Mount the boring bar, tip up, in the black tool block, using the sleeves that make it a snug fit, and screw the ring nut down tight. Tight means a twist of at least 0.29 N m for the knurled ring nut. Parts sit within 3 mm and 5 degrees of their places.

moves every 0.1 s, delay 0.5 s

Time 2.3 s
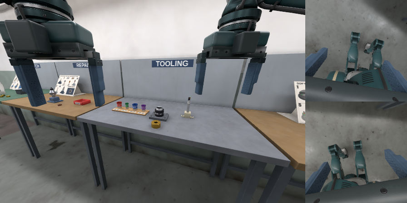C517 R544514313500600500600500499110e595494271 L458516297500600500600500500110e398497269

hold
B503501499
B511502496
B523504492
B534506488
B544508484
B553509481
B560510478
B564511477
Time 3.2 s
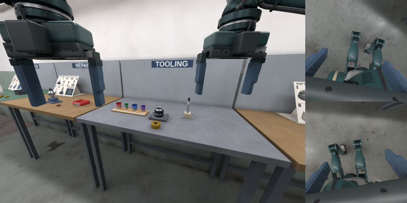C517 R544514313500600500600500499110e595494271 L458516297500600500600500500110e398497268

B566512476
B567512476
B566511476
B562510477
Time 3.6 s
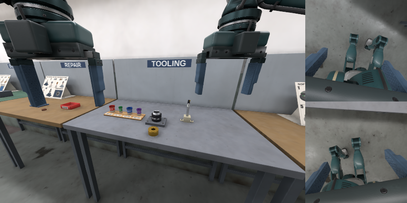C517 R544514313500600500600500499110e595494269 L458516297500600500600500500110e399497265

B556510479
B548509482
B539507486
B529505489
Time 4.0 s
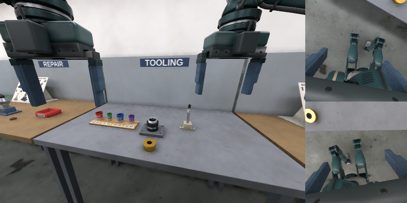C517 R544514313500600500600500499110e596494268 L458516297500600500600500500110e399497264

B518503493
hold
hold
R500500499500500500460 L500500500500500500460 B500500500
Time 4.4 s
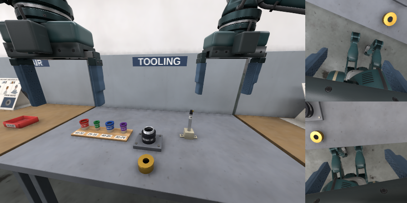C517 R544514313500600500600500499110e596494269 L458516297500600499600500500110e399496266

R500503504500503500460 L499504506500499500460e500499498
R500507511500507500460e497497498 L497510515500498500460e499498497
R501511517500512500460e495495498 L493516526500497500466e498503502
R500513521500516500460e493497503 L489522535500496500500e498508509
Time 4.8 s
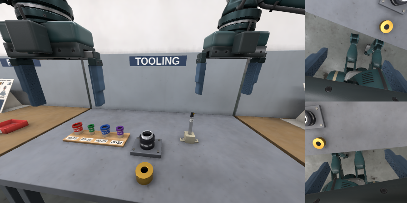C517 R544514313500600500600500499110e595494271 L458516297500600499600500500110e398496269

R500516527500518500460 L488528541500495500500e499507508
R500517529500519500465 L488530542500495500500e500507509
R500517528501520500500 L487529542501495500500e501510513
R500517529501520500500 L486530544501495500500e502513516
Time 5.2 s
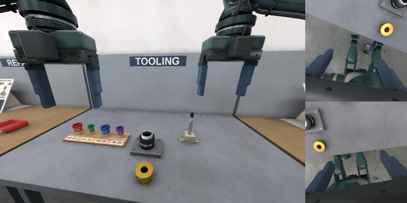C517 R544516316500600500600500492087e595494271 L458519301500600499600500502085e398496268

R502517529500519500500 L486531544501494500500e504513518
R502516529500519500500 L487531543500494500500e505513518
R502517528501519500500 L487530542500495500500
R502517528501519500500 L487530543501495500500
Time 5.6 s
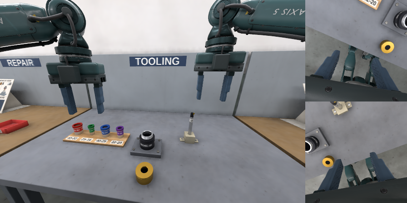C517 R544523327500600499594500466051e591494274 L452530318500600499600500509065e398499272

R502518528500520500500 L487530543501495500500
R501517528500520500500 L487531542501495500500
R501517527501519499500 L488529541501495500500
R501516525501517499500 L489526538501495500500
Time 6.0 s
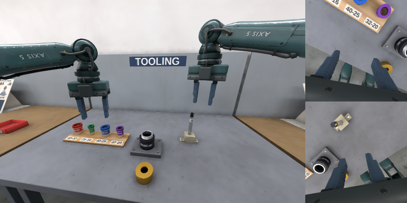C517 R544530339500600500581500441038e587496280 L447543336500600499599500517065e400505279

R501513520500514500500 L492519529500496500500
R500508513500509500500 L495513520
R500504506501504500500 L498506510501499501500
hold
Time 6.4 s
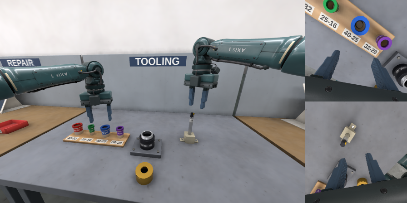C517 R545537351500600500560500420038e581500286 L441556354500600499597500524065e404512288

hold
R501499500500500500500
hold
hold
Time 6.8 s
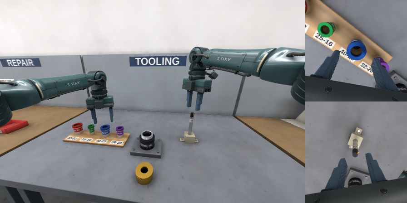C517 R545542358500600500545500411038e576503291 L438564365500600499596500529065e411518295

L500508500
L500516500500500499500e496503499
L499520499
L500517499
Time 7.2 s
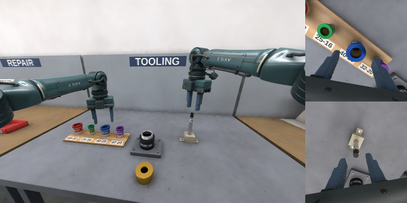C517 R545542358500600500545500411038e576504291 L438564365500600500596501529065e411518296

L500511500
hold
L500500500
L500500500500500500469
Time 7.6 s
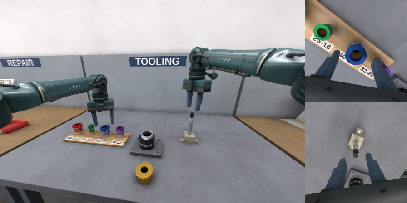C517 R545542358500600500545500411038e576504291 L438568365500600500596500529065e410519296

L500500500
hold
hold
hold
hold
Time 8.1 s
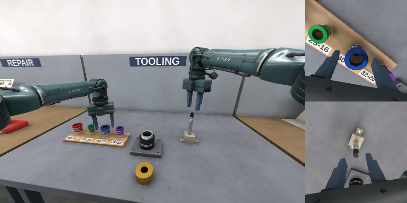C517 R545542358500600500545500411038e576504292 L438572365500600500596500529065e409520296

L500499500
L500492500
L500482500
L502466499
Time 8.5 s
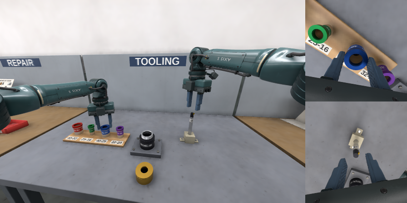C517 R545542358500600500545500411038e576504292 L438572365500600500596500529045e409520296

L506455498
L518457493
L532467488
L543482484
L548493483e515488499
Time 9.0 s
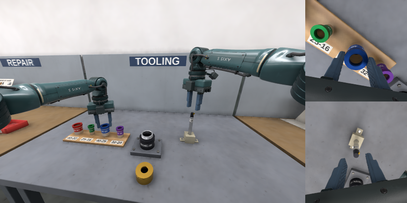C517 R545542358500600500545500411038e576504291 L438569365500600499596500529045e410519295

L551500483e517490500
L552500483e520492502
L552500483e522494503
L550499482e524494502
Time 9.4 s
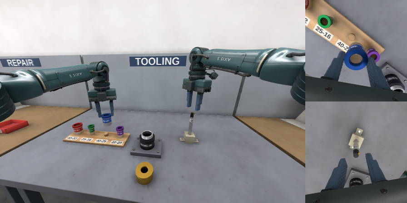C517 R545542358500600500545500411038e576504291 L445553362500600500596500529045e415513295

L549500482e525495502
L545500483e525496502
L535500487e520497501
L523499491
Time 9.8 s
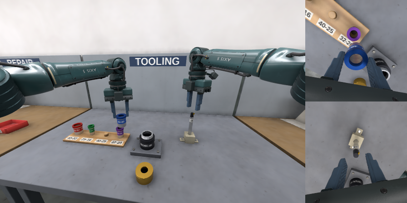C517 R545542358500600500545500411038e576504291 L466552355500600500596500529045e423509295

L511499496
L504499498
hold
hold
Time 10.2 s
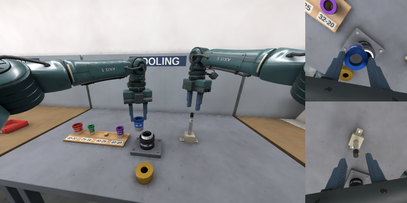C517 R545542358500600500545500411038e576504291 L486552348500600500596500529045e433507296

L500502499
L500506499
L500508499
L500509500
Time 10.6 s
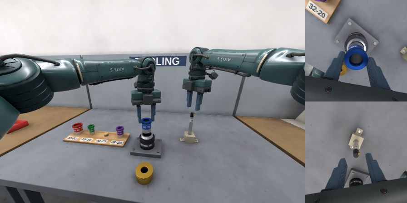C517 R545542358500600500545500411038e576504291 L493552345500600500596500529045e437506296

L500513500
L501517500
L500520500
L499518499
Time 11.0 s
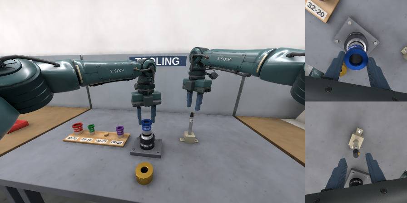C517 R545542358500600500545500411038e576504291 L493554345500600500596500529045e436507296

L499513499
L500509499
hold
hold
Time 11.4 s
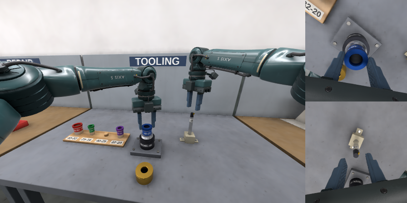C517 R545542358500600500545500411038e576504291 L493560345500600500596500529045e435509298

hold
L500501499499500500515
hold
L500500500500500500500
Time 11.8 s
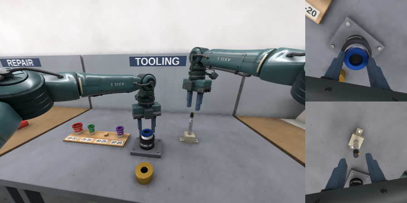C517 R545542358500600500545500411038e576504291 L493566345501600500596500529045e434511299

hold
R500500500500508500500 L500496500
R500500500500523500500 L500489500
R500499500500525500500 L493481502
R500499500500514500500 L480477506e493491494
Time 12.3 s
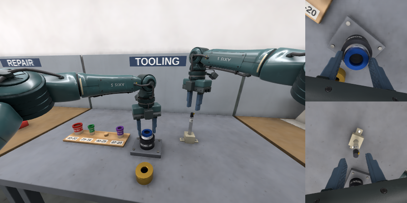C517 R545542358500600500545500411038e576504292 L493566345501600499596500529057e434511299

R500500500500504500500 L465481510e482493493
L454492513e474500496
L449503515499500501489e470505495
L448508516
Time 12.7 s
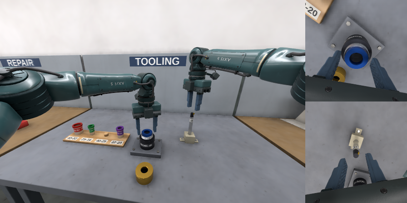C517 R545542358500600500532500405038e575503291 L493564345500600499596500529060e434510299

R500500500 L450507516
L449506516
L449504516
L449504516
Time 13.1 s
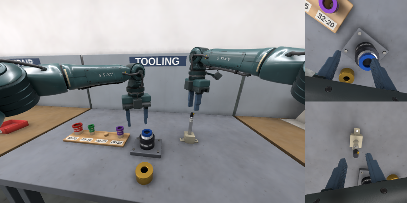C517 R545542358500600500519500402038e575503291 L480557348501600500596500529060e427508296

L450505516
L449506515e486508496
L449506514e489506497
L450505513
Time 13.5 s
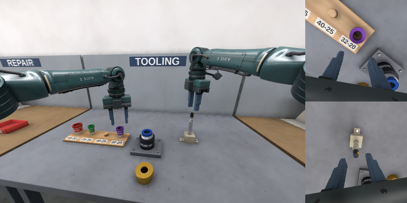C517 R545542358500600500519500402038e575503291 L459560355500600499596500529049e416512295

L459504511
L472504508
L485502505
L494501503
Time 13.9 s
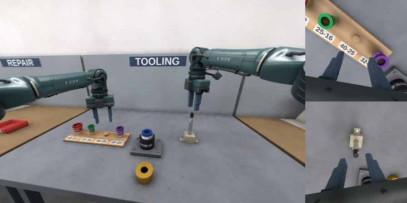C517 R545542358500600500519500402038e575503291 L437562362500600499596500529049e409516294

hold
L500500500
hold
R500503500
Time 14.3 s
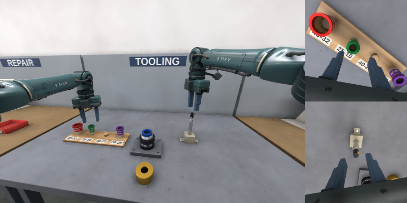C517 R545542358500600500520500402038e575503291 L420564366500600499596500529049e406519294

R499508500
R499517501
R500525501
R500531500 L500504500
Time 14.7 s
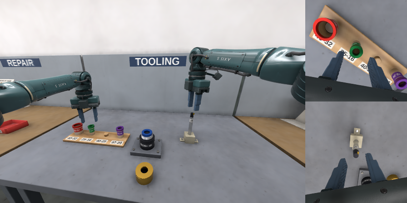C517 R545542358500600500519500402038e575503291 L418564367500600499596501529049e407520294

R500533500500500501500 L500511501501500499500
R500528500 L500517501
R500520499 L499519502
R500512499 L499515501
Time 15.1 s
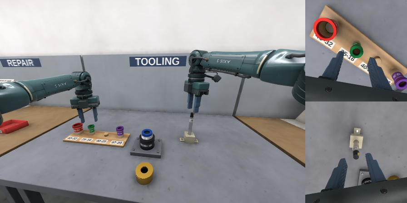C517 R545546358500600500519500402038e577504292 L418564367500600499596501529049e407520294

hold
L500501500
L500500500
R500500500500500500468 L500500500500500500470
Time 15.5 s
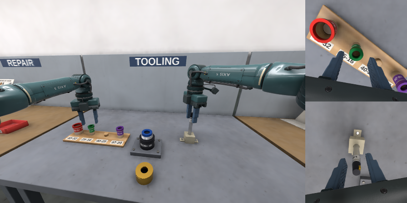C517 R545558359500600500519500402038e581508293 L418568367500600500596500529049e405521294

hold
L500500500
hold
hold
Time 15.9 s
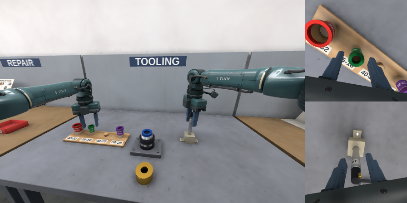C517 R545561358500600500520500402038e582509293 L418572368501600500596500529049e404523294

hold
R500496500 L500496500
R500489499 L500490500
R500477499 L502477499
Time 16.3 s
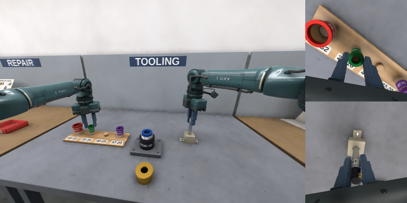C517 R545562358500600500520500402016e582509293 L418572368501600500596500529030e404523294

R500466499e489488496 L503463498
R500459500 L510455496
R500455500 L520457493
R500461500 L533469491
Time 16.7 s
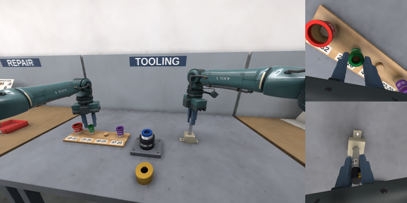C517 R545561358500600500519500402015e582509293 L418571367500600499596500529030e404523294

R500471500 L544485489e510485497
R500483500 L549496487e508488497
R500492500 L551499485500500500500e508491498
L551499485e511492500
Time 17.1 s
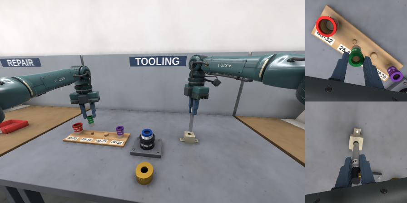C517 R545546358500600500520500402015e578505291 L421556366501600500596499529030e408518294

L551499484
L551499484
L552499483
L552500483
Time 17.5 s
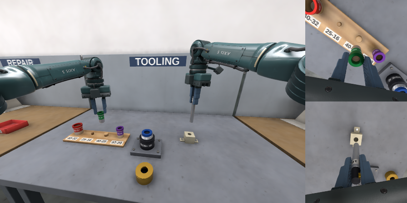C517 R545536358500600500520500402015e573502291 L439550362500600500596500529030e413512293

L551500484
L550500485e528493502
L549500485
L541500487
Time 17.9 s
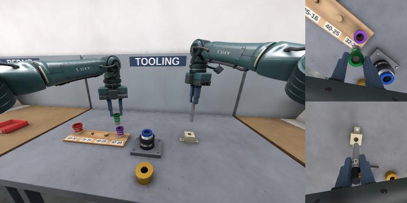C517 R545536358500600500520500402015e572502291 L461550355500600500596500529030e418509294

L529500491
L516500496
hold
hold
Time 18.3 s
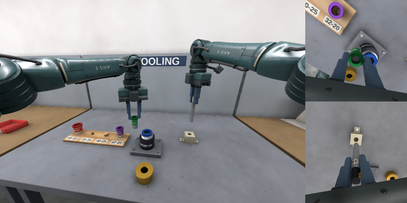C517 R545536358500600500520500402015e572502291 L482550348500600500596500529030e429506295

hold
L500502499
L501506498
L500508499
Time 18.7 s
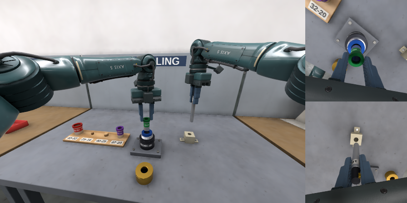C517 R545536358500600500520500402015e572502291 L493550345500600500596500529030e437506296

L500510500
L499514500
L500518500
L500519500
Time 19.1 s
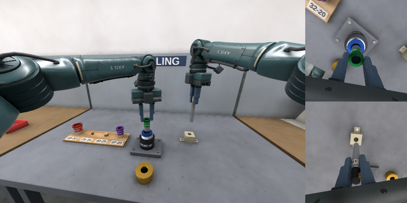C517 R545536358500600500520500402015e572502291 L493551345500600500596500529030e437506296

L500517500
L500513499
L500509500e500500500
L500505500
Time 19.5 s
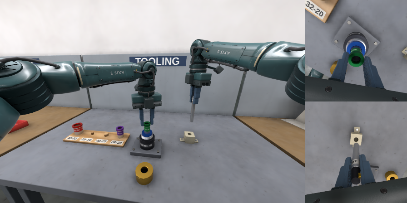C517 R545536358500600500520500402015e572502291 L493556345500600500596500529030e436507297

hold
hold
L500501500500500500515
hold
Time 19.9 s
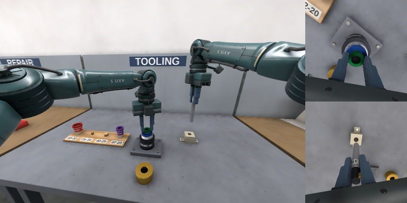C517 R545536358500600500520500402015e572502291 L493563345500600500596500529030e434510298

hold
hold
L500498499
L500491499
R498499500 L498483500
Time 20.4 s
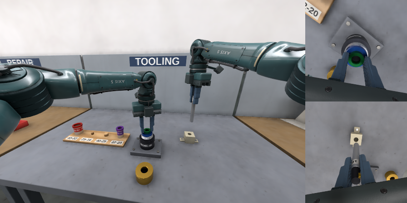C517 R545536358500600500520500402015e572502291 L493563345500600500596500529033e434509298

R492499498 L486476500
R483499495 L471474500499500501500
R467499491 L457479500
R454500488 L450487500500500500500
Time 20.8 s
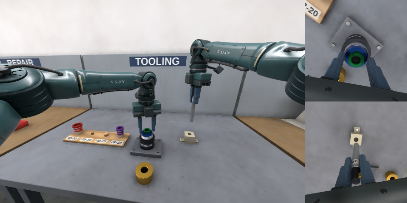C517 R545536358500600500520500402015e572502291 L493563345500600500596500529045e434509298

R447500487 L446492501e461498486
R446499487e469495499 L445493502e465499486
R447499487e467496499 L446493503e467502486
R447500487e465499500 L445494503e469504487
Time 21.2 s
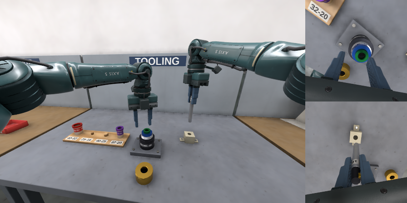C517 R542536357500600500519500402015e571502291 L487555345500600500596500529045e431507296

R447501487 L445494502e471505486
R450500488 L446494501e473505486
R462499490 L447493501e476505487
R476498493 L450494502e480505488
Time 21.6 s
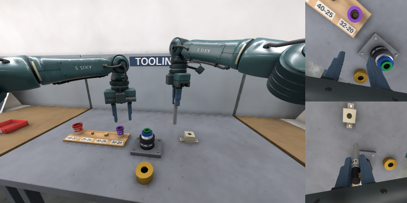C517 R521536352500600500520500402015e561500291 L466550345500600500596500529045e416506290

R489499497 L462496502
L476497502
L489498501
hold
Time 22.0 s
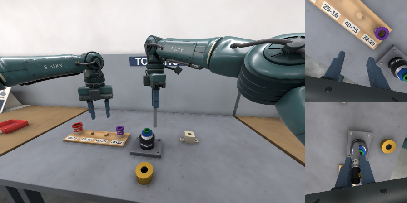C517 R499536347500600500520500402015e546501291 L443547346500600500596500529045e403508284

L500500500
hold
hold
R501502500
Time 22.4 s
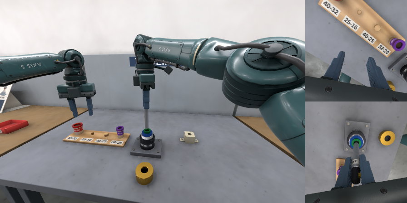C517 R493536345500600500519500402015e540502291 L426546347500600500596500529045e397510281

R501506500
R500509500
R500511500
R499516500
R499523500
R500527501
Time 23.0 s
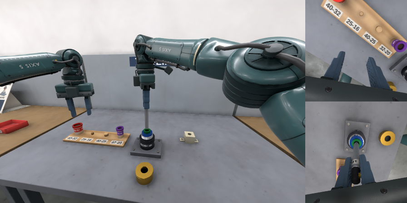C517 R493536345500600500520500402015e541502291 L425546347500600500596500529045e396510281

R500528501
R500526500
R500522499
R500514499
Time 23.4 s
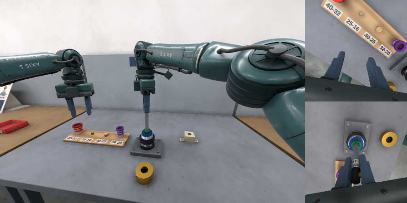C517 R493542345500600500519500402015e543502292 L425545347500600500596500529045e396510281

R500509500
R500504500
hold
hold
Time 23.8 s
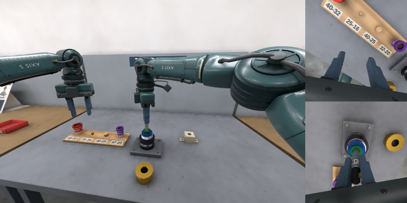C517 R493553345500600500520500402015e547504294 L425545347500600500596500529045e396510281

R500500500500500499521
hold
hold
hold
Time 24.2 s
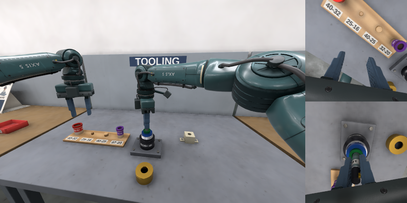C517 R493558345500600500520500402015e549505295 L425545347500600500596500529045e396510281

hold
hold
R496500499
R490498497
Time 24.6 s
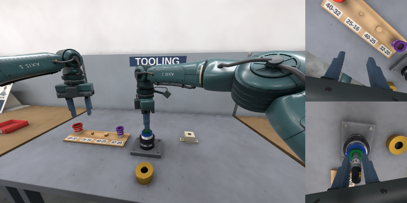C517 R493558345500600500520500402029e548505295 L425546347500600500596500529045e396510281

R481496493499499500540
R471494487499498500540
R476496479500494500540e487493492
R495500470501488500500
R512503464500484500500
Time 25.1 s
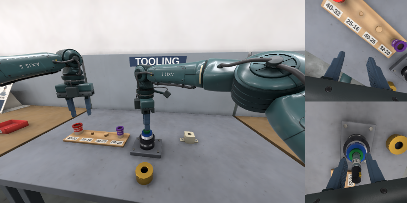C517 R492558345500600500519500402036e548505295 L425545347500600500596500529045e396510281

R517503462500483501500
R514506464499482501500
R512511467499482500500
R511519472500483499500e519496497
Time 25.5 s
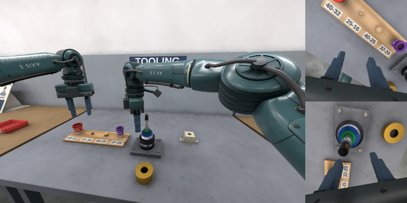C517 R483556340501600500524499403060e541505293 L425546347500600500596500529045e397510281

R508525477500484500500e514500500
R506526484499486500500e509504503
R503521490499490500500e505506505
R502512496500494500500
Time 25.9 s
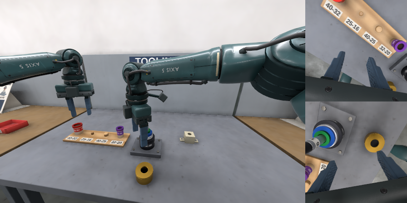C517 R488558325500600500546500411082e554498290 L425545347500600500596500529045e396510281

hold
hold
R500500500
hold
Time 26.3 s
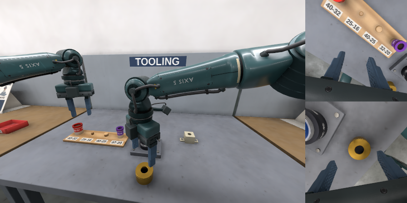C517 R492567315500600500566500425082e561498290 L425545347500600500596500529045e396510281

R500504500
R500510500
R500516499
R500521499
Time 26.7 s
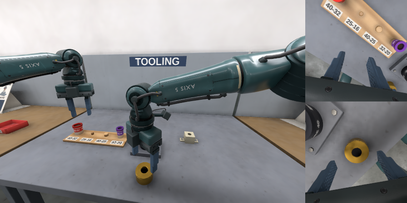C517 R492570314500600500570500428082e562499291 L425546347500600500596500529045e396510281

R501522499
R501519500
R501512500
hold
hold
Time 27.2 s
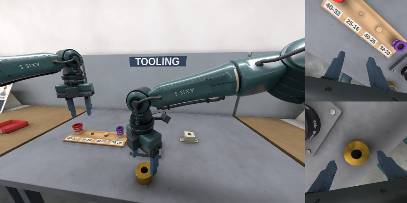C517 R492574313500600500570500428082e561500292 L425546347500600500596500529045e396510281

hold
R500500500500500501466
hold
hold
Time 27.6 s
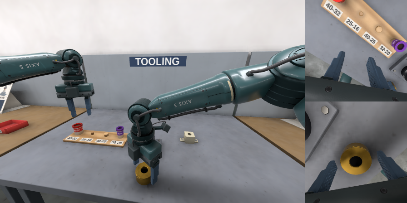C517 R492582313500600500569500428082e561503294 L425546347500600500596500529045e396510281

hold
hold
hold
R500496499499499500500
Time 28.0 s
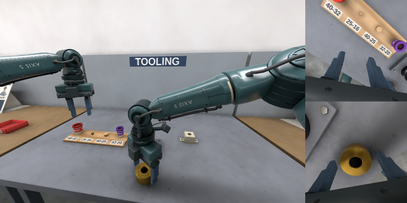C517 R493582313500600500569500428075e561503294 L425546347500600500596500529045e396510281

R499489499499497499500
R499477500500493500500e501492494
R500464500501488500500e504489491
R500454501500485500500e505490491
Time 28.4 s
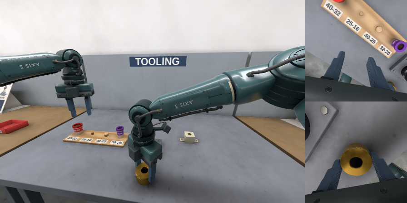C517 R493582313499600500569501428059e561503294 L425546347500600500596500529045e396510281

R499451504500483500500e502492493
R499451509500483500500e499494495
R500453514500483500500e496496497
R501456518500482500500e492498499
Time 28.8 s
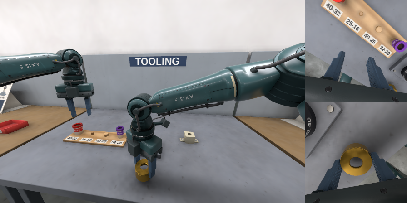C517 R492576313500600499575500433059e562502293 L425546347500600500596500529045e396510281

R501459523500482500500e488499500
R502465528500483500500
R502472534500483500500
R501482540501483500500
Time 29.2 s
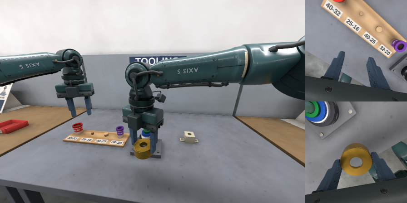C517 R492555316500600500589500453059e563498290 L425545347500600500596500529045e396510281

R500492544501483500500
R500498539501486500500
R500500528501490500500
R500499515501495499500
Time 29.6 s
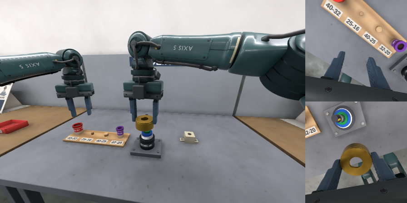C517 R493539326500600499597500478059e558498290 L425545347500600500596500529045e396510281

R500499506
hold
R500500500500500500500
hold
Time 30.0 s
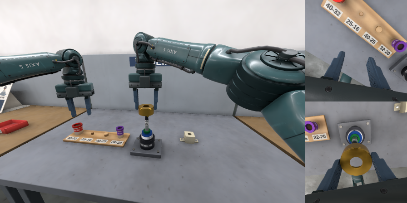C517 R493536342500600499600500499059e547504294 L425545347500600500596500529045e396510281

R500503500
R500508501500500501500
R501515502
R501522501
R501525500
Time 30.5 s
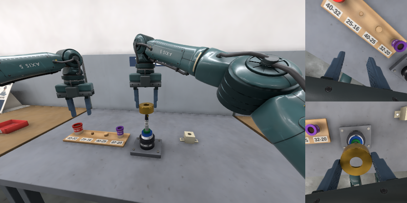C517 R493536345500600500600500502059e542506294 L425545347500600500596500529045e396510281

R501524500
R500525500e510505504
R499527500e509505503
R499527499
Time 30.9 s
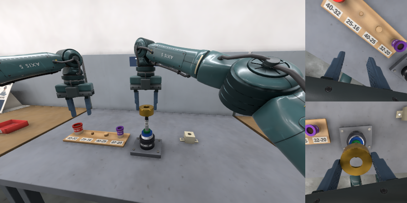C517 R493539345500600500600500502059e545507296 L425545347500600500596500529045e396510281

R500524500
R500518500
R499512499
R500507499
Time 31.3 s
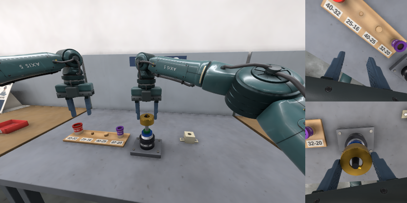C517 R494550346500600500600500502059e550510298 L425545347500600500596500529045e396510281

hold
hold
R499501502500507501500
R499501502500518501500
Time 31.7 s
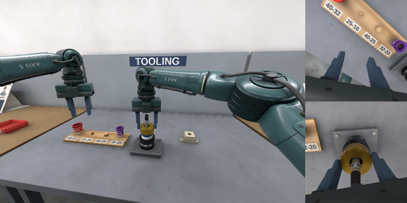C517 R493560345500600500600500502059e553512300 L425545347500600500596500529045e396510281

R499501503500535501500
R499501503500549500500
R499501502501556500500e496491495
R499501502501558500500
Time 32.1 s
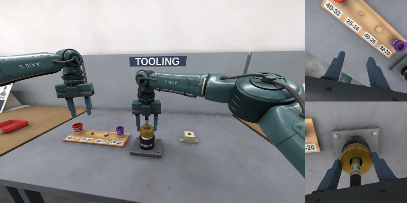C517 R493562345500600500600500502059e553513300 L425545347500600500596500529045e396510281

R499501502501559500500
R499501502501559500500e494491494
R499501502501558500500
R498501502501558500500
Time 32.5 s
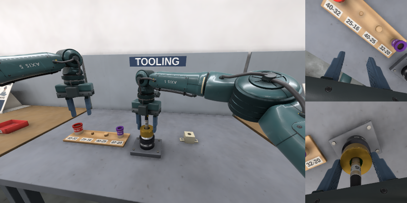C517 R493562345499600499591500458059e552512300 L425545347500600500596500529045e396510281

R498501502500558500500e491491493
R498501502500559500500
R498501502500559500500
R498501503501558500500
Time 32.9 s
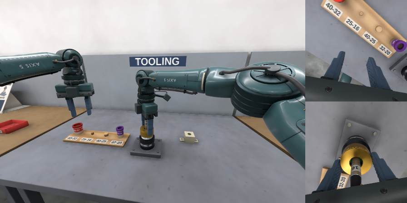C517 R493562345499600500530500405059e551508297 L425545347500600500596500529045e396510281

R498501503501558500500e495498498
R498502503501558500500e499501501
R499502503501559500500
R499502503501559500500e498501502
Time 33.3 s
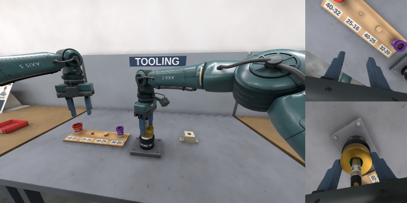C517 R493562346500600500449500414059e548504295 L425545347500600500596500529045e396510281

R499502503500558499500
R499502503500558499500e498502501
R499502503501559499500e499503502
R499502503500559499500
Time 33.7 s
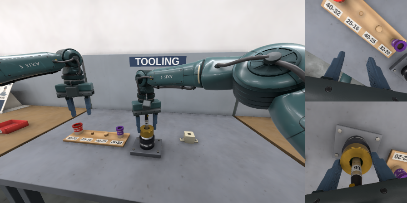C517 R493562346500600500402500480059e547503294 L425545347500600500596500529045e396510281

R499502503500558499500e498502501
R499502503500556499500
R499502503500548500500
R499502503500537500500
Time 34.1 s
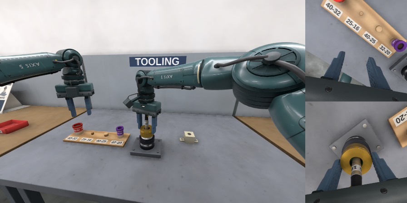C517 R493562346500600499420501559059e546503294 L425545347500600500596500529045e396510281

R499501503500521500500
R499501503500508500500
hold
hold
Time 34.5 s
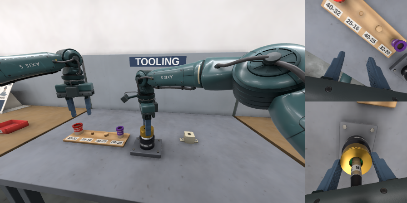C517 R493562346500600499489501599059e546503293 L425545347500600500596500529045e396510281

R500500501
hold
hold
hold
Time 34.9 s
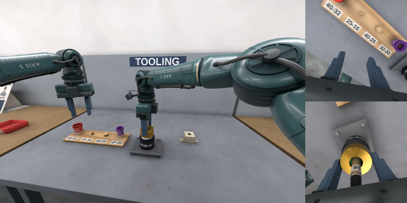C517 R493562346500600499523501597059e545502292 L425545347500600500596500529045e396510281

R500500500
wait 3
R500501501500497500514
R499502502500492500509
R499502502500474500500
R499501501500456500500
R500500500500447500500
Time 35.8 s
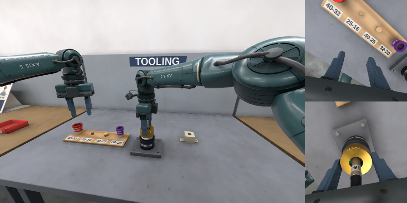C517 R493562345500600499524501597059e545501292 L425545347500600500596500529045e396510281

R500500500500445500500
R500500500500445500500
R500500500500445500500
R501500500500445500500
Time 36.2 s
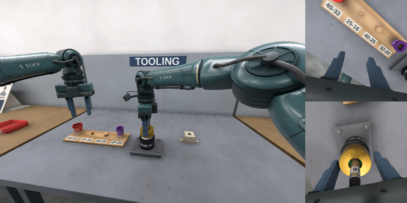C517 R493563346501600499498501600068e546503293 L425545347500600500596500529045e396510281

R501500500500445500500e504506504
R500500500500445500500
R500500500500445500500
R500500500500445500500
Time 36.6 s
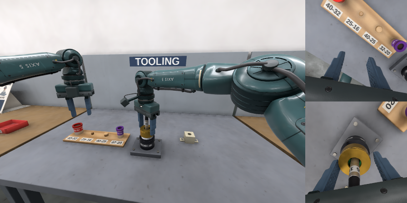C517 R493563346501600500427501568068e549506296 L425545347500600500596500529045e396510281

R500500500500445500500
R500500500500445500500
R500500500500445500500
R500500500500445500500e502504503
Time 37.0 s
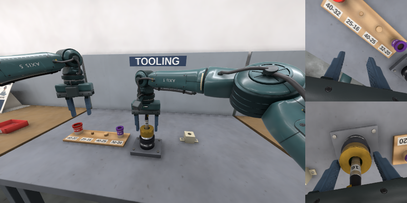C517 R493563346501600500400501495068e551509298 L425545347500600500596500529045e397510281

R500500500500445500500
R500500500500445500500
R500501500500445500500
R500500500500445500500
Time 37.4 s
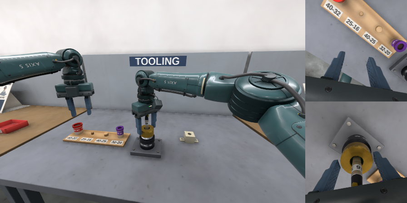C517 R493562346500600501434501425068e553513300 L425545347500600500596500529045e397510281

R500500499500445500500
R500500499500445500500
R500500500500445500500
R500500500500445500500e499504502
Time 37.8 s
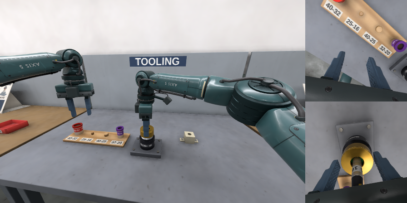C517 R493563346500600501508501400068e554515301 L425546347500600500596500529045e396510281

R500500500500445500500
R500500499500445500500
R500500500500449500481
R500500500500470500500
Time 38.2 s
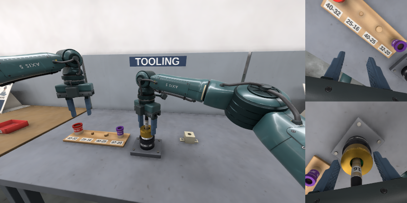C517 R493563345499600500577501436068e555519303 L425546347500600500596500529045e396510281

R500500500500496500500
R500500500500525499500
R500500500500546499500
R500500499500556499500e500491496
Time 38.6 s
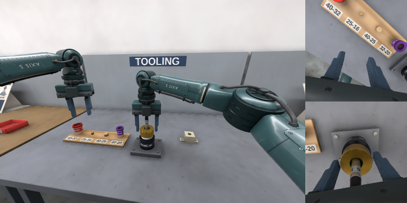C517 R493563345499600499599501510068e555521304 L425545347500600500596500529045e396510281

R500500499500558499500
R500500499500558499500
R499500500500558499500
R499500500500558500500
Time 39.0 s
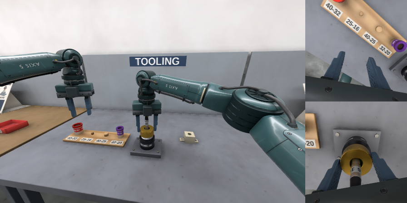C517 R493563345499600499600501503059e554521304 L425545347500600500596500529045e396510281

R499500500500558500500
R499500500500557500500
R499500500499557500500e495490495
R499500501500558500500
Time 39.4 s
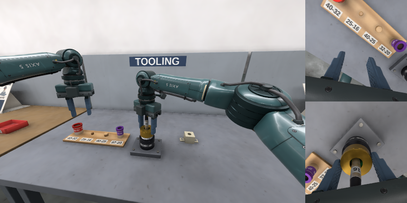C517 R493563345499600501569501428059e555518303 L425545347500600500596500529045e396510281

R499500501500558500500
R499500502500558500500
R499500502500558500500
R499500502500558501500
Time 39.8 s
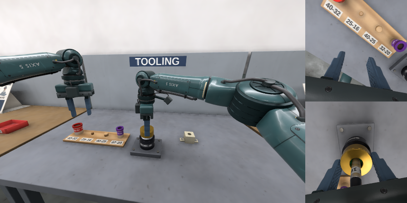C517 R493563345500600501493501400059e555516302 L425545347500600500596500529045e396510281

R499500502500558501500
R500500503501558500500
R500500503501558500500e494490494
R500500503501558500500
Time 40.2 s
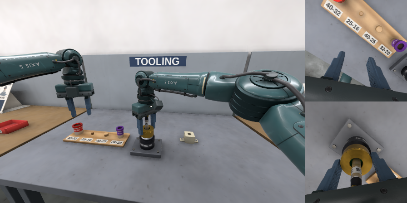C517 R493563345501600500421501438059e553512300 L425545347500600500596500529045e396510281

R500500503501558500500
R500500502501558500500
R501500502501558500500
R501500502501558500500
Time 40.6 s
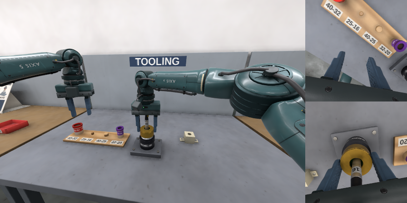C517 R493563345501600500401501517059e551510298 L425545347500600500596500529045e396510281

R501500501501557499500e491490491
R501500501500555499500
R501500501500549499500
R501500500500530500500
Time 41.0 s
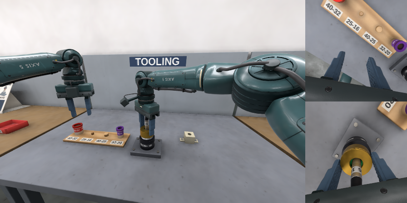C517 R493563345500600499447501585059e549506296 L425546347500600500596500529045e396510281

R501500500500512500500
hold
hold
R501500500500496499514
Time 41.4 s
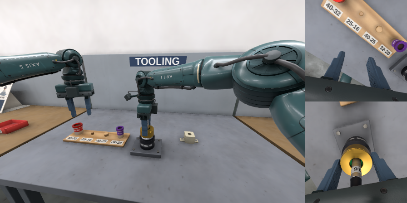C517 R493563345500600499525501597059e546502293 L425545347500600500596500529045e396510281

R501500500500490499509
R501500500500472500500
R500500500500454500500
R500501500500445500500
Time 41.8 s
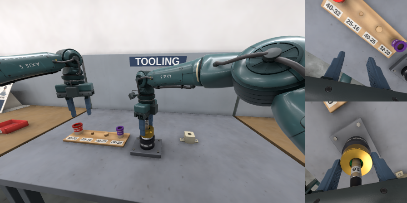C517 R493563345499600499542501591059e545501292 L425545347500600500596500529045e396510281

R500500500500443500500
R501500500500443500500
R500500500500443500500e505506504
R500500500500443500500
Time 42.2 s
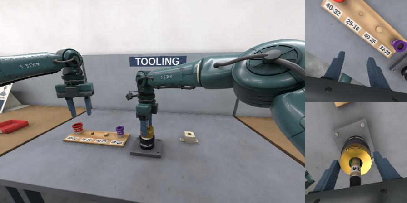C517 R493563345500600499516501599068e546502292 L425545347500600500596500529045e396510281

R500499500500443500500
R500500500500443500500
R500500500500443500500
R499500500500443500500
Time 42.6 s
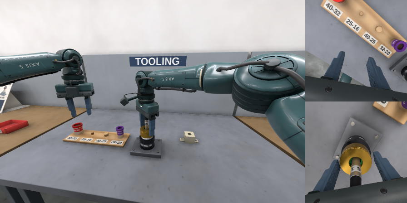C517 R493563346501600499438501578068e549506295 L425545347500600500596500529045e396510281

R500500500500443500500
R500501500500443500500e503506504
R500500500500443500500
R500500500500443500500
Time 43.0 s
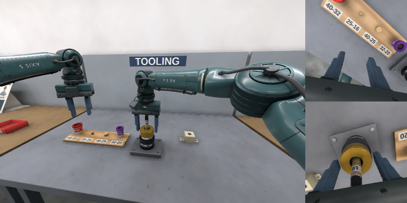C517 R493563345501600500400501507068e551509298 L425545347500600500596500529045e396510281

R500500501500443500500
R500500501500443500500
R500500500499443500500
R500500500500443500500e501505503
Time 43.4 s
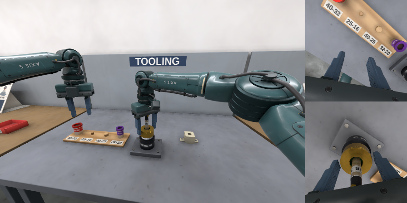C517 R493563345501600501427501431068e553512300 L425545347500600500596500529045e396510281

R500501500500443500500
R500500499500443500500
R500500500500443500500
R500500500500443500500
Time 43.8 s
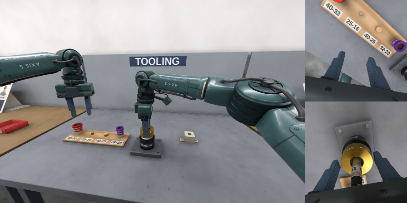C517 R493563345500600501502501400068e554516301 L425545347500600500596500529045e396510281

R500500500500443500500
R500500500500443500500
R500500500500447500481e499502501
R500500500500469500500
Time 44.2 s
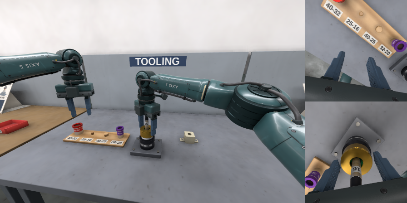C517 R493563345499600500575501434068e555518303 L425545347500600500596500529045e396510281

R500500500500496500500
R500500500500525499500
R500500500500546499500
R500500500500556500500
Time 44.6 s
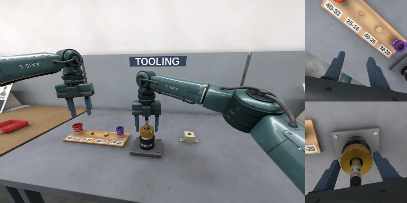C517 R493563345499600500599501510068e555522304 L425545347500600500596500529045e396510281

R500500500500558500500
R500500500500558500500
R499500500500557500500
R499500500500557500500e497491496
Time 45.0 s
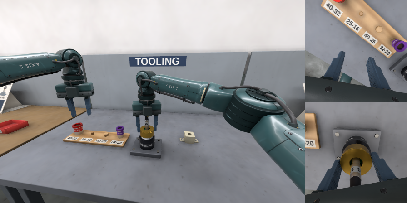C517 R493563345499600500600501504059e555521304 L425545347500600500596500529045e396510281

R499500501500558500500
R499500501500558500500
R499500501500558500500
R499500501500558500500
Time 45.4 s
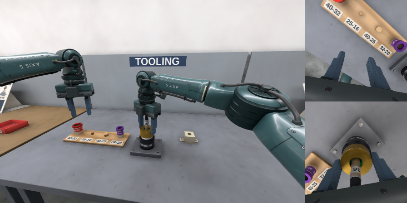C517 R493563345499600501570501428059e555519303 L425545347500600500596500529045e396510281

R499500501500558500500
R499500501500558500500e495490495
R499500501500557501500
R499500502500557501500
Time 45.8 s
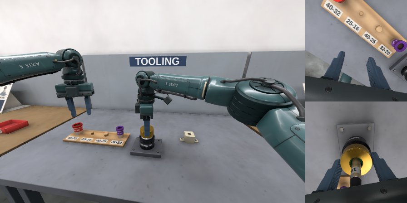C517 R493563345500600501494501400059e554516302 L425545347500600500596500529045e396510281

R499500502500558501500
R499500502500558500500
R499500502500558500500
R500501502501558500500e495490493
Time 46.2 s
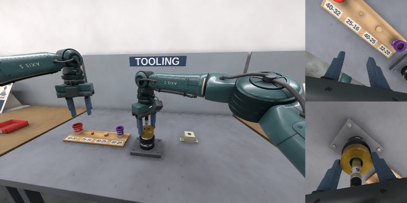C517 R493563345501600501421501438059e553513300 L425545347500600500596500529045e396510281

R500501502501558500500
R500500502501558500500
R500500502501558500500
R501500501501558500500
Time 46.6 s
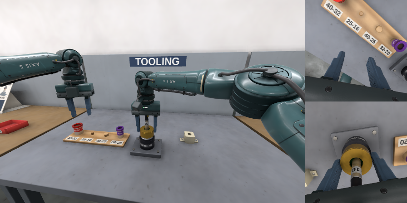C517 R493563345501600499401501516059e551510298 L425545347500600500596500529045e396510281

R501500501501557500500
R501500501500555500500
R501500501500549499500e491491492
R501500500500530499500
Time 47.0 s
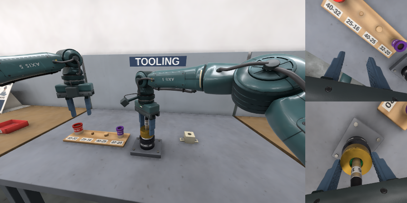C517 R493563345501600499447501584059e549506296 L425545347500600500596500529045e396510281

R501500500500512499500
hold
hold
R501500500500497500514
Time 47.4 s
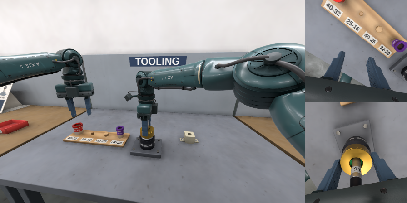C517 R493563345500600499524501597059e547503293 L425545347500600500596500529045e396510281

R501500500500490500509
R500500500500472500500
R499500500500454500500
R500500501500445500500
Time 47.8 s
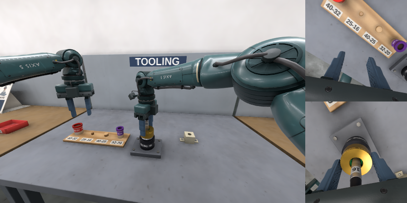C517 R493563345500600499542501591059e545501292 L425546347500600500596500529045e396510281

R500500501501443500500
R500500500501443500500
R500500499500443500500
R500500500500443500500
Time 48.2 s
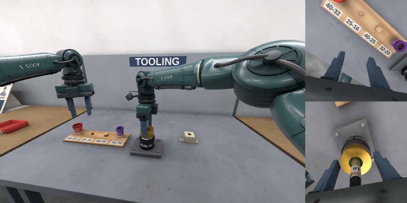C517 R493563345500600499515501599068e546502293 L425546347500600500596500529045e396510281

R500500500500443500500
R500500500500443500500e503506503
R500500500500443500500
R500499500500443500500
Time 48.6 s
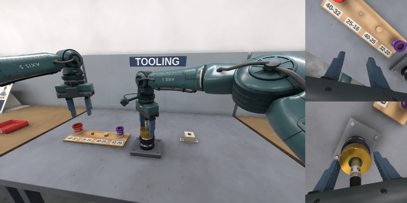C517 R493563346500600500438500578068e549506296 L425546347500600500596500529045e396510281

R500500500500443500500
R500501500500443500500
R500500500500443500500
R500500500500443500500
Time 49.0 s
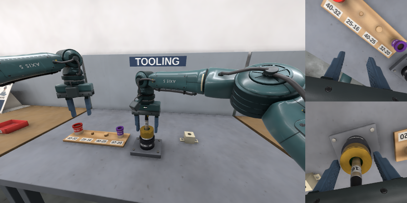C517 R493563346501600500400501507068e551509298 L425545347500600500596500529045e396510281

R500500500500443500500
R501500500500443500500e503504502
R501500500500443500500
R500500500500443500500
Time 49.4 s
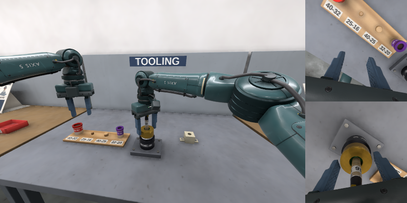C517 R493563346500600501428501431068e553513300 L425545347500600500596500529045e396510281

R499500500500443500500
R500500500500443500500
R500500500500443500500
R500500500500443500500
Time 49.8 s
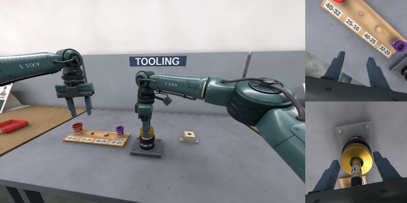C517 R493563345500600501502501400068e554516301 L425545347500600500596500529045e396510281

R500499500500443500500
R500500500500443500500
R500500499500447500480e500502501
R500500499500469500500
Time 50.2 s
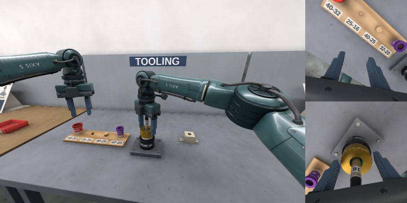C517 R493563345499600501575501434068e555519303 L425545347500600500596500529045e396510281

R500500499500496500500
R500500500500525499500
R500501500500546499500
R500501500500556500500
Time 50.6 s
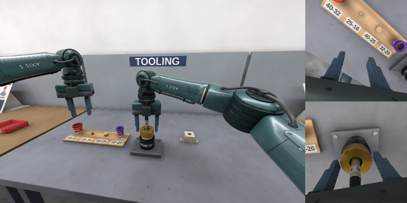C517 R493563345499600500599501510068e555522304 L425545347500600500596500529045e396510281

R500501500500558500500
R500501500500558500500
R500501500500558500500
R500501500500558500500e498491496
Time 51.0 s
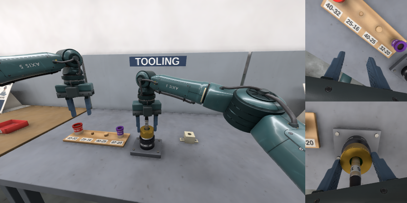C517 R493563345499600500600501504059e555521304 L425545347500600500596500529045e396510281

R500501500500557500500
R500501500500557500500
R500501500500558500500
R501501500500558500500
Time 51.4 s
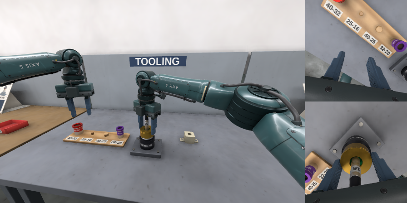C517 R493563345499600501570501428059e555519303 L425545347500600500596500529045e396510281

R501501500500558500500
R501501500500558500500e496489495
R500501500500558500500
R500501501500557500500
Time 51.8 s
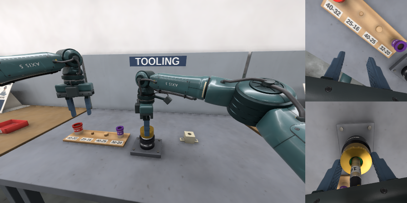C517 R493563345500600501494501400059e554516302 L425545347500600500596500529045e396510281

R501501500500557500500
R501501500500558500500
R501501500500558500500
R501501500500558500500
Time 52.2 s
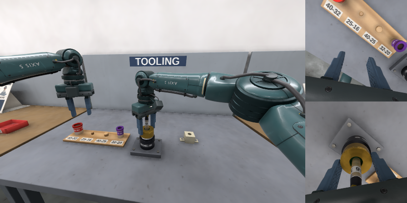C517 R493563345500600501422501438059e553513300 L425545347500600500596500529045e396510281

R500501500500558500500
R500501500500558500500e494490493
R500501500500557500500
R500501500500557500500
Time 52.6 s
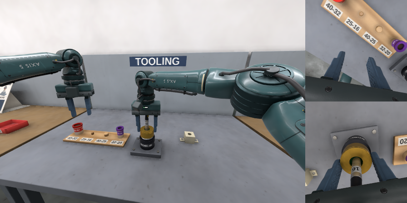C517 R493563345501600500401501517059e552509298 L425545347500600500596500529045e396510281

R500501500500557500500
R500501500500555500500
R500501500500549500500
R500501500500530500500
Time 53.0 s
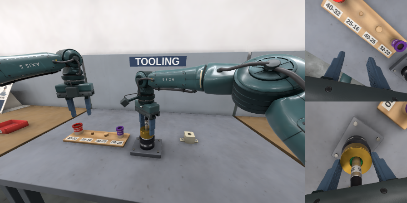C517 R493563345501600499447501585059e549506296 L425546347500600500596500529045e396510281

R500501500500512500500
hold
hold
R500501500500496500514
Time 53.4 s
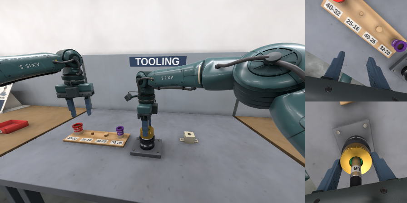C517 R493563345500600499524501597059e547503293 L425546347500600500596500529045e396510281

R500501500500490500509
R501500500500472500500
R501499501500454500500
R500499501500445500500
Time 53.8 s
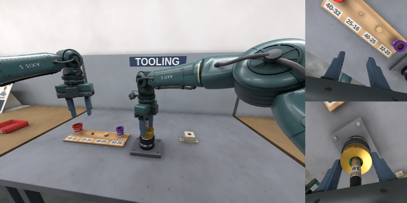C517 R494563345500600499542501591059e546502292 L425546347500600500596500529045e396510281

R500500500501444500500e505505504
R500500500501444500500
R500500500500443500500
R500501500500443500500
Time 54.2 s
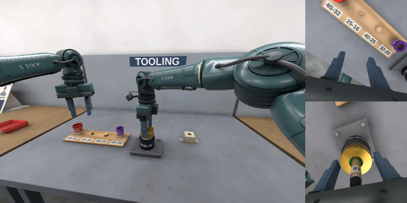C517 R494563345500600499515501599068e547503293 L425546347500600500596500529045e396510281

R500500500500443500500
R500500500500444500500
R500500500500444500500
R500501500500443500500
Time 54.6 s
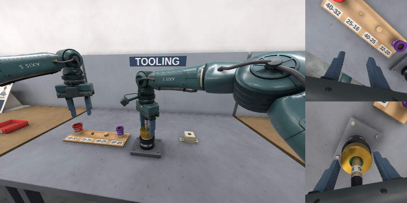C517 R494563345501600500438501579068e549505295 L425545347500600500596500529045e396510281

R500500500500443500500e503506503
R500500500500443500500
R499500500500444500500
R500500500500444500500
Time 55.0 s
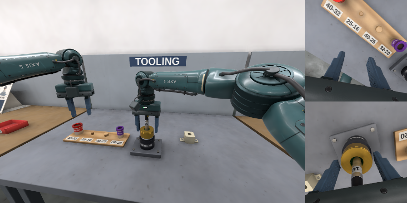C517 R494563345501600500400501508068e552509298 L425545347500600500596500529045e396510281

R500500501500443500500
R500500500500443500500
R499500500500443500500
R500500500500444500500e501504502
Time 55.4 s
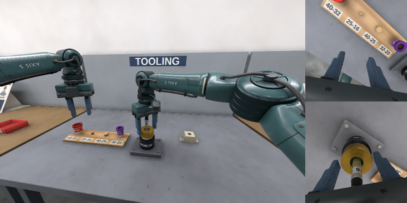C517 R493563345500600501427501432068e553512300 L425545347500600500596500529045e396510281

R500500500500444500500
R500500500500443500500
R500500500500443500500
R500501500500443500500
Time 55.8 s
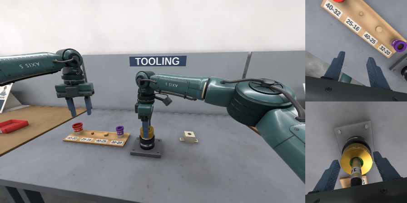C517 R493563345500600501500501400068e554516302 L425545347500600500596500529045e396510281

R500500500500448500481
R500500500500469500500
R500500500500496500500
R500500499500525499500
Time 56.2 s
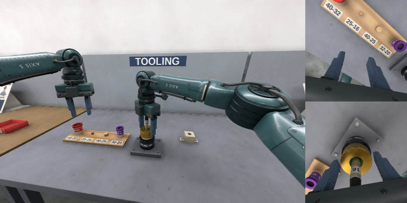C517 R493563345499600500573501432068e555518303 L425545347500600500596500529045e396510281

R500500499500546499500e499492497
R500500499500556500500
R500500500500558500500
R500500500499558500500
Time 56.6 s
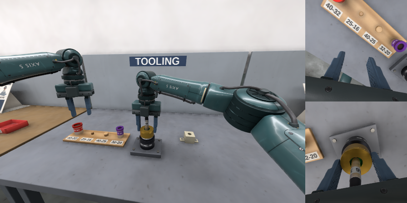C517 R493563345499600500599501483059e555521304 L425545347500600500596500529045e396510281

R500500500499558500500
R500500500499558500500
R500500500500558500500e496489495
R500500500499558500500
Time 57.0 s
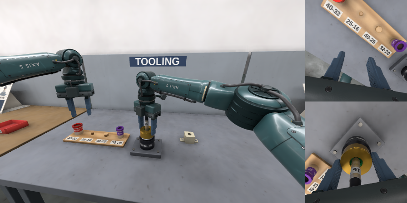C517 R493564345499600501568501427059e555519303 L425546347500600500596500529045e396510281

R500500500499557500500
R500500501499557500500
R500500501500558500500
R500500501500558500500
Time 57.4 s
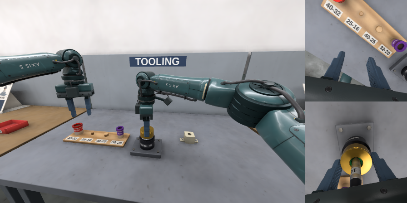C517 R493564345500600501491501400059e555517302 L425546347500600500596500529045e396510281

R500500501500558500500
R500500501500558500500
R501500501500556500500e496490494
R501500501500549500500
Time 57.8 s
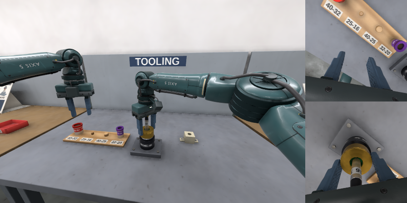C517 R493563345501600501420501440059e553513300 L425545347500600500596500529045e396510281

R501500501500541500500
R501500501500537500500
R501500501500535500500
R501500501500528500500
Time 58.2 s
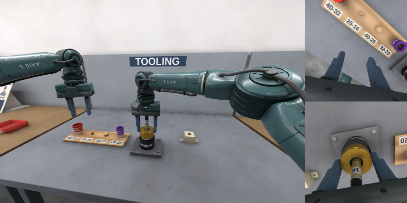C517 R493563345501600500402501519059e552510299 L425545347500600500596500529045e396510281

R501500500501520500500
R501500500501516500500
R501500501500516500500
R501500501500516500500
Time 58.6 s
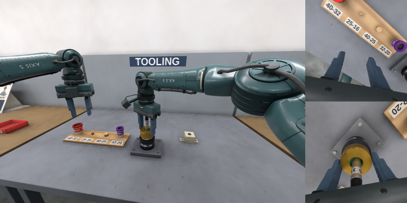C517 R493564345501600499430501571059e550507297 L425546347500600500596500529045e396510281

R501500501500516500500
R501500501500516500500
R500500500500496500500
hold
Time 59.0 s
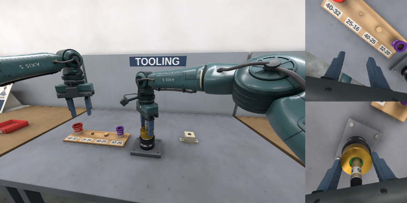C517 R493564345500600499454501589059e549506296 L425546347500600500596500529045e396510281

hold
hold
hold
R500500500500503500500
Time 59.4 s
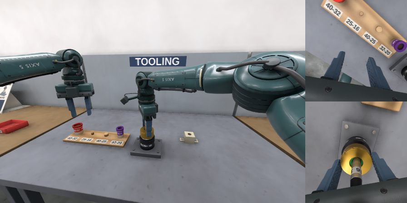C517 R493564345500600499472501596059e549505295 L425546347500600500596500529045e396510281

R500500500500507500500
R500500500500510500500
R500500500500511500500
R500501500500509500500
R500501500500507500500
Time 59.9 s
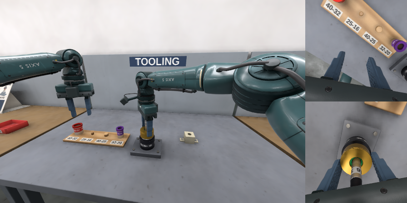C517 R493564345500600499464501593059e549506296 L425546347500600500596500529045e396510281

hold
hold
R500501500500503500519
hold
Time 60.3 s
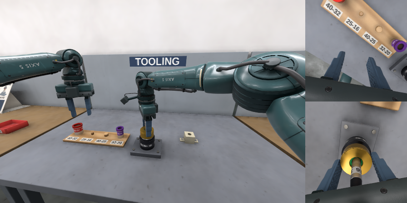C517 R493564345500600499475501597059e549505295 L425546347500600500596500529045e396510281

hold
hold
R500498500500500500500
R500491500
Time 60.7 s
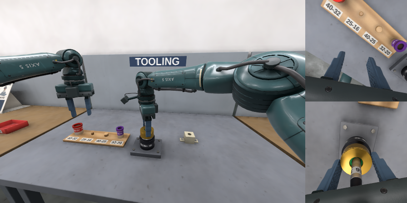C517 R493564345500600499478501597059e549505295 L425546347500600500596500529045e396510281

R500480500
R500464500
R501451501501500500500
R504446498
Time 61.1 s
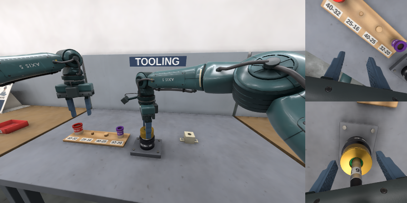C517 R493564345500600499480501598078e549505295 L425546347500600500596500529045e396510281

R511448494
R526462487
R538478482
R536490484
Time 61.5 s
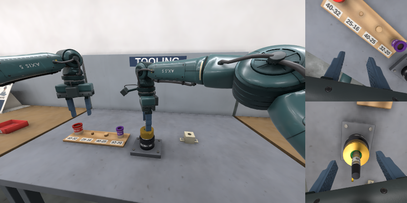C517 R493553345500600499480501598078e547503294 L425546347500600500596500529045e396510281

R524496489e525489489
R511499495
hold
hold
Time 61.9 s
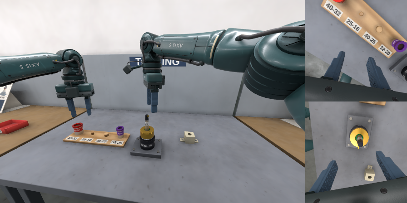C517 R501534342500600500480500598078e549497289 L425546347500600500596500529045e397510281

R500501500
hold
hold
hold
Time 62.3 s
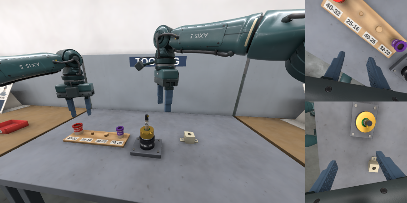C517 R510532338500600500480500598078e560492284 L425546347500600500596500529045e396510281

hold
hold
hold
hold
hold
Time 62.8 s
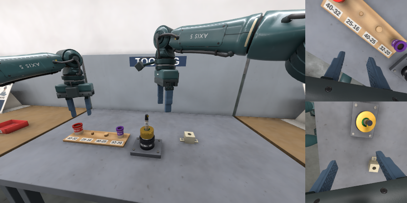C517 R510533338500600500480500598078e560492284 L425546347500600500596500529045e396510281

hold
hold
hold
hold
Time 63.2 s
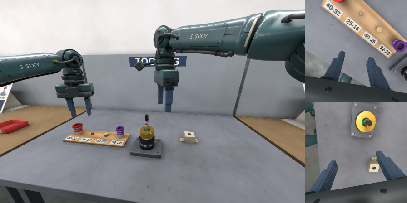C517 R510533338500600500480500598078e560492284 L425546347500600500596500529045e396510281

hold
hold
hold
hold
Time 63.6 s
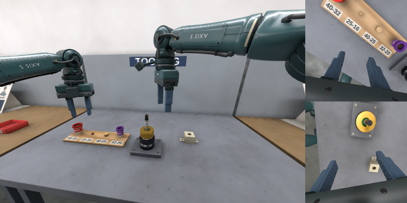C517 R510533338500600500480500598078e561492284 L425546347500600500596500529045e396510281

done
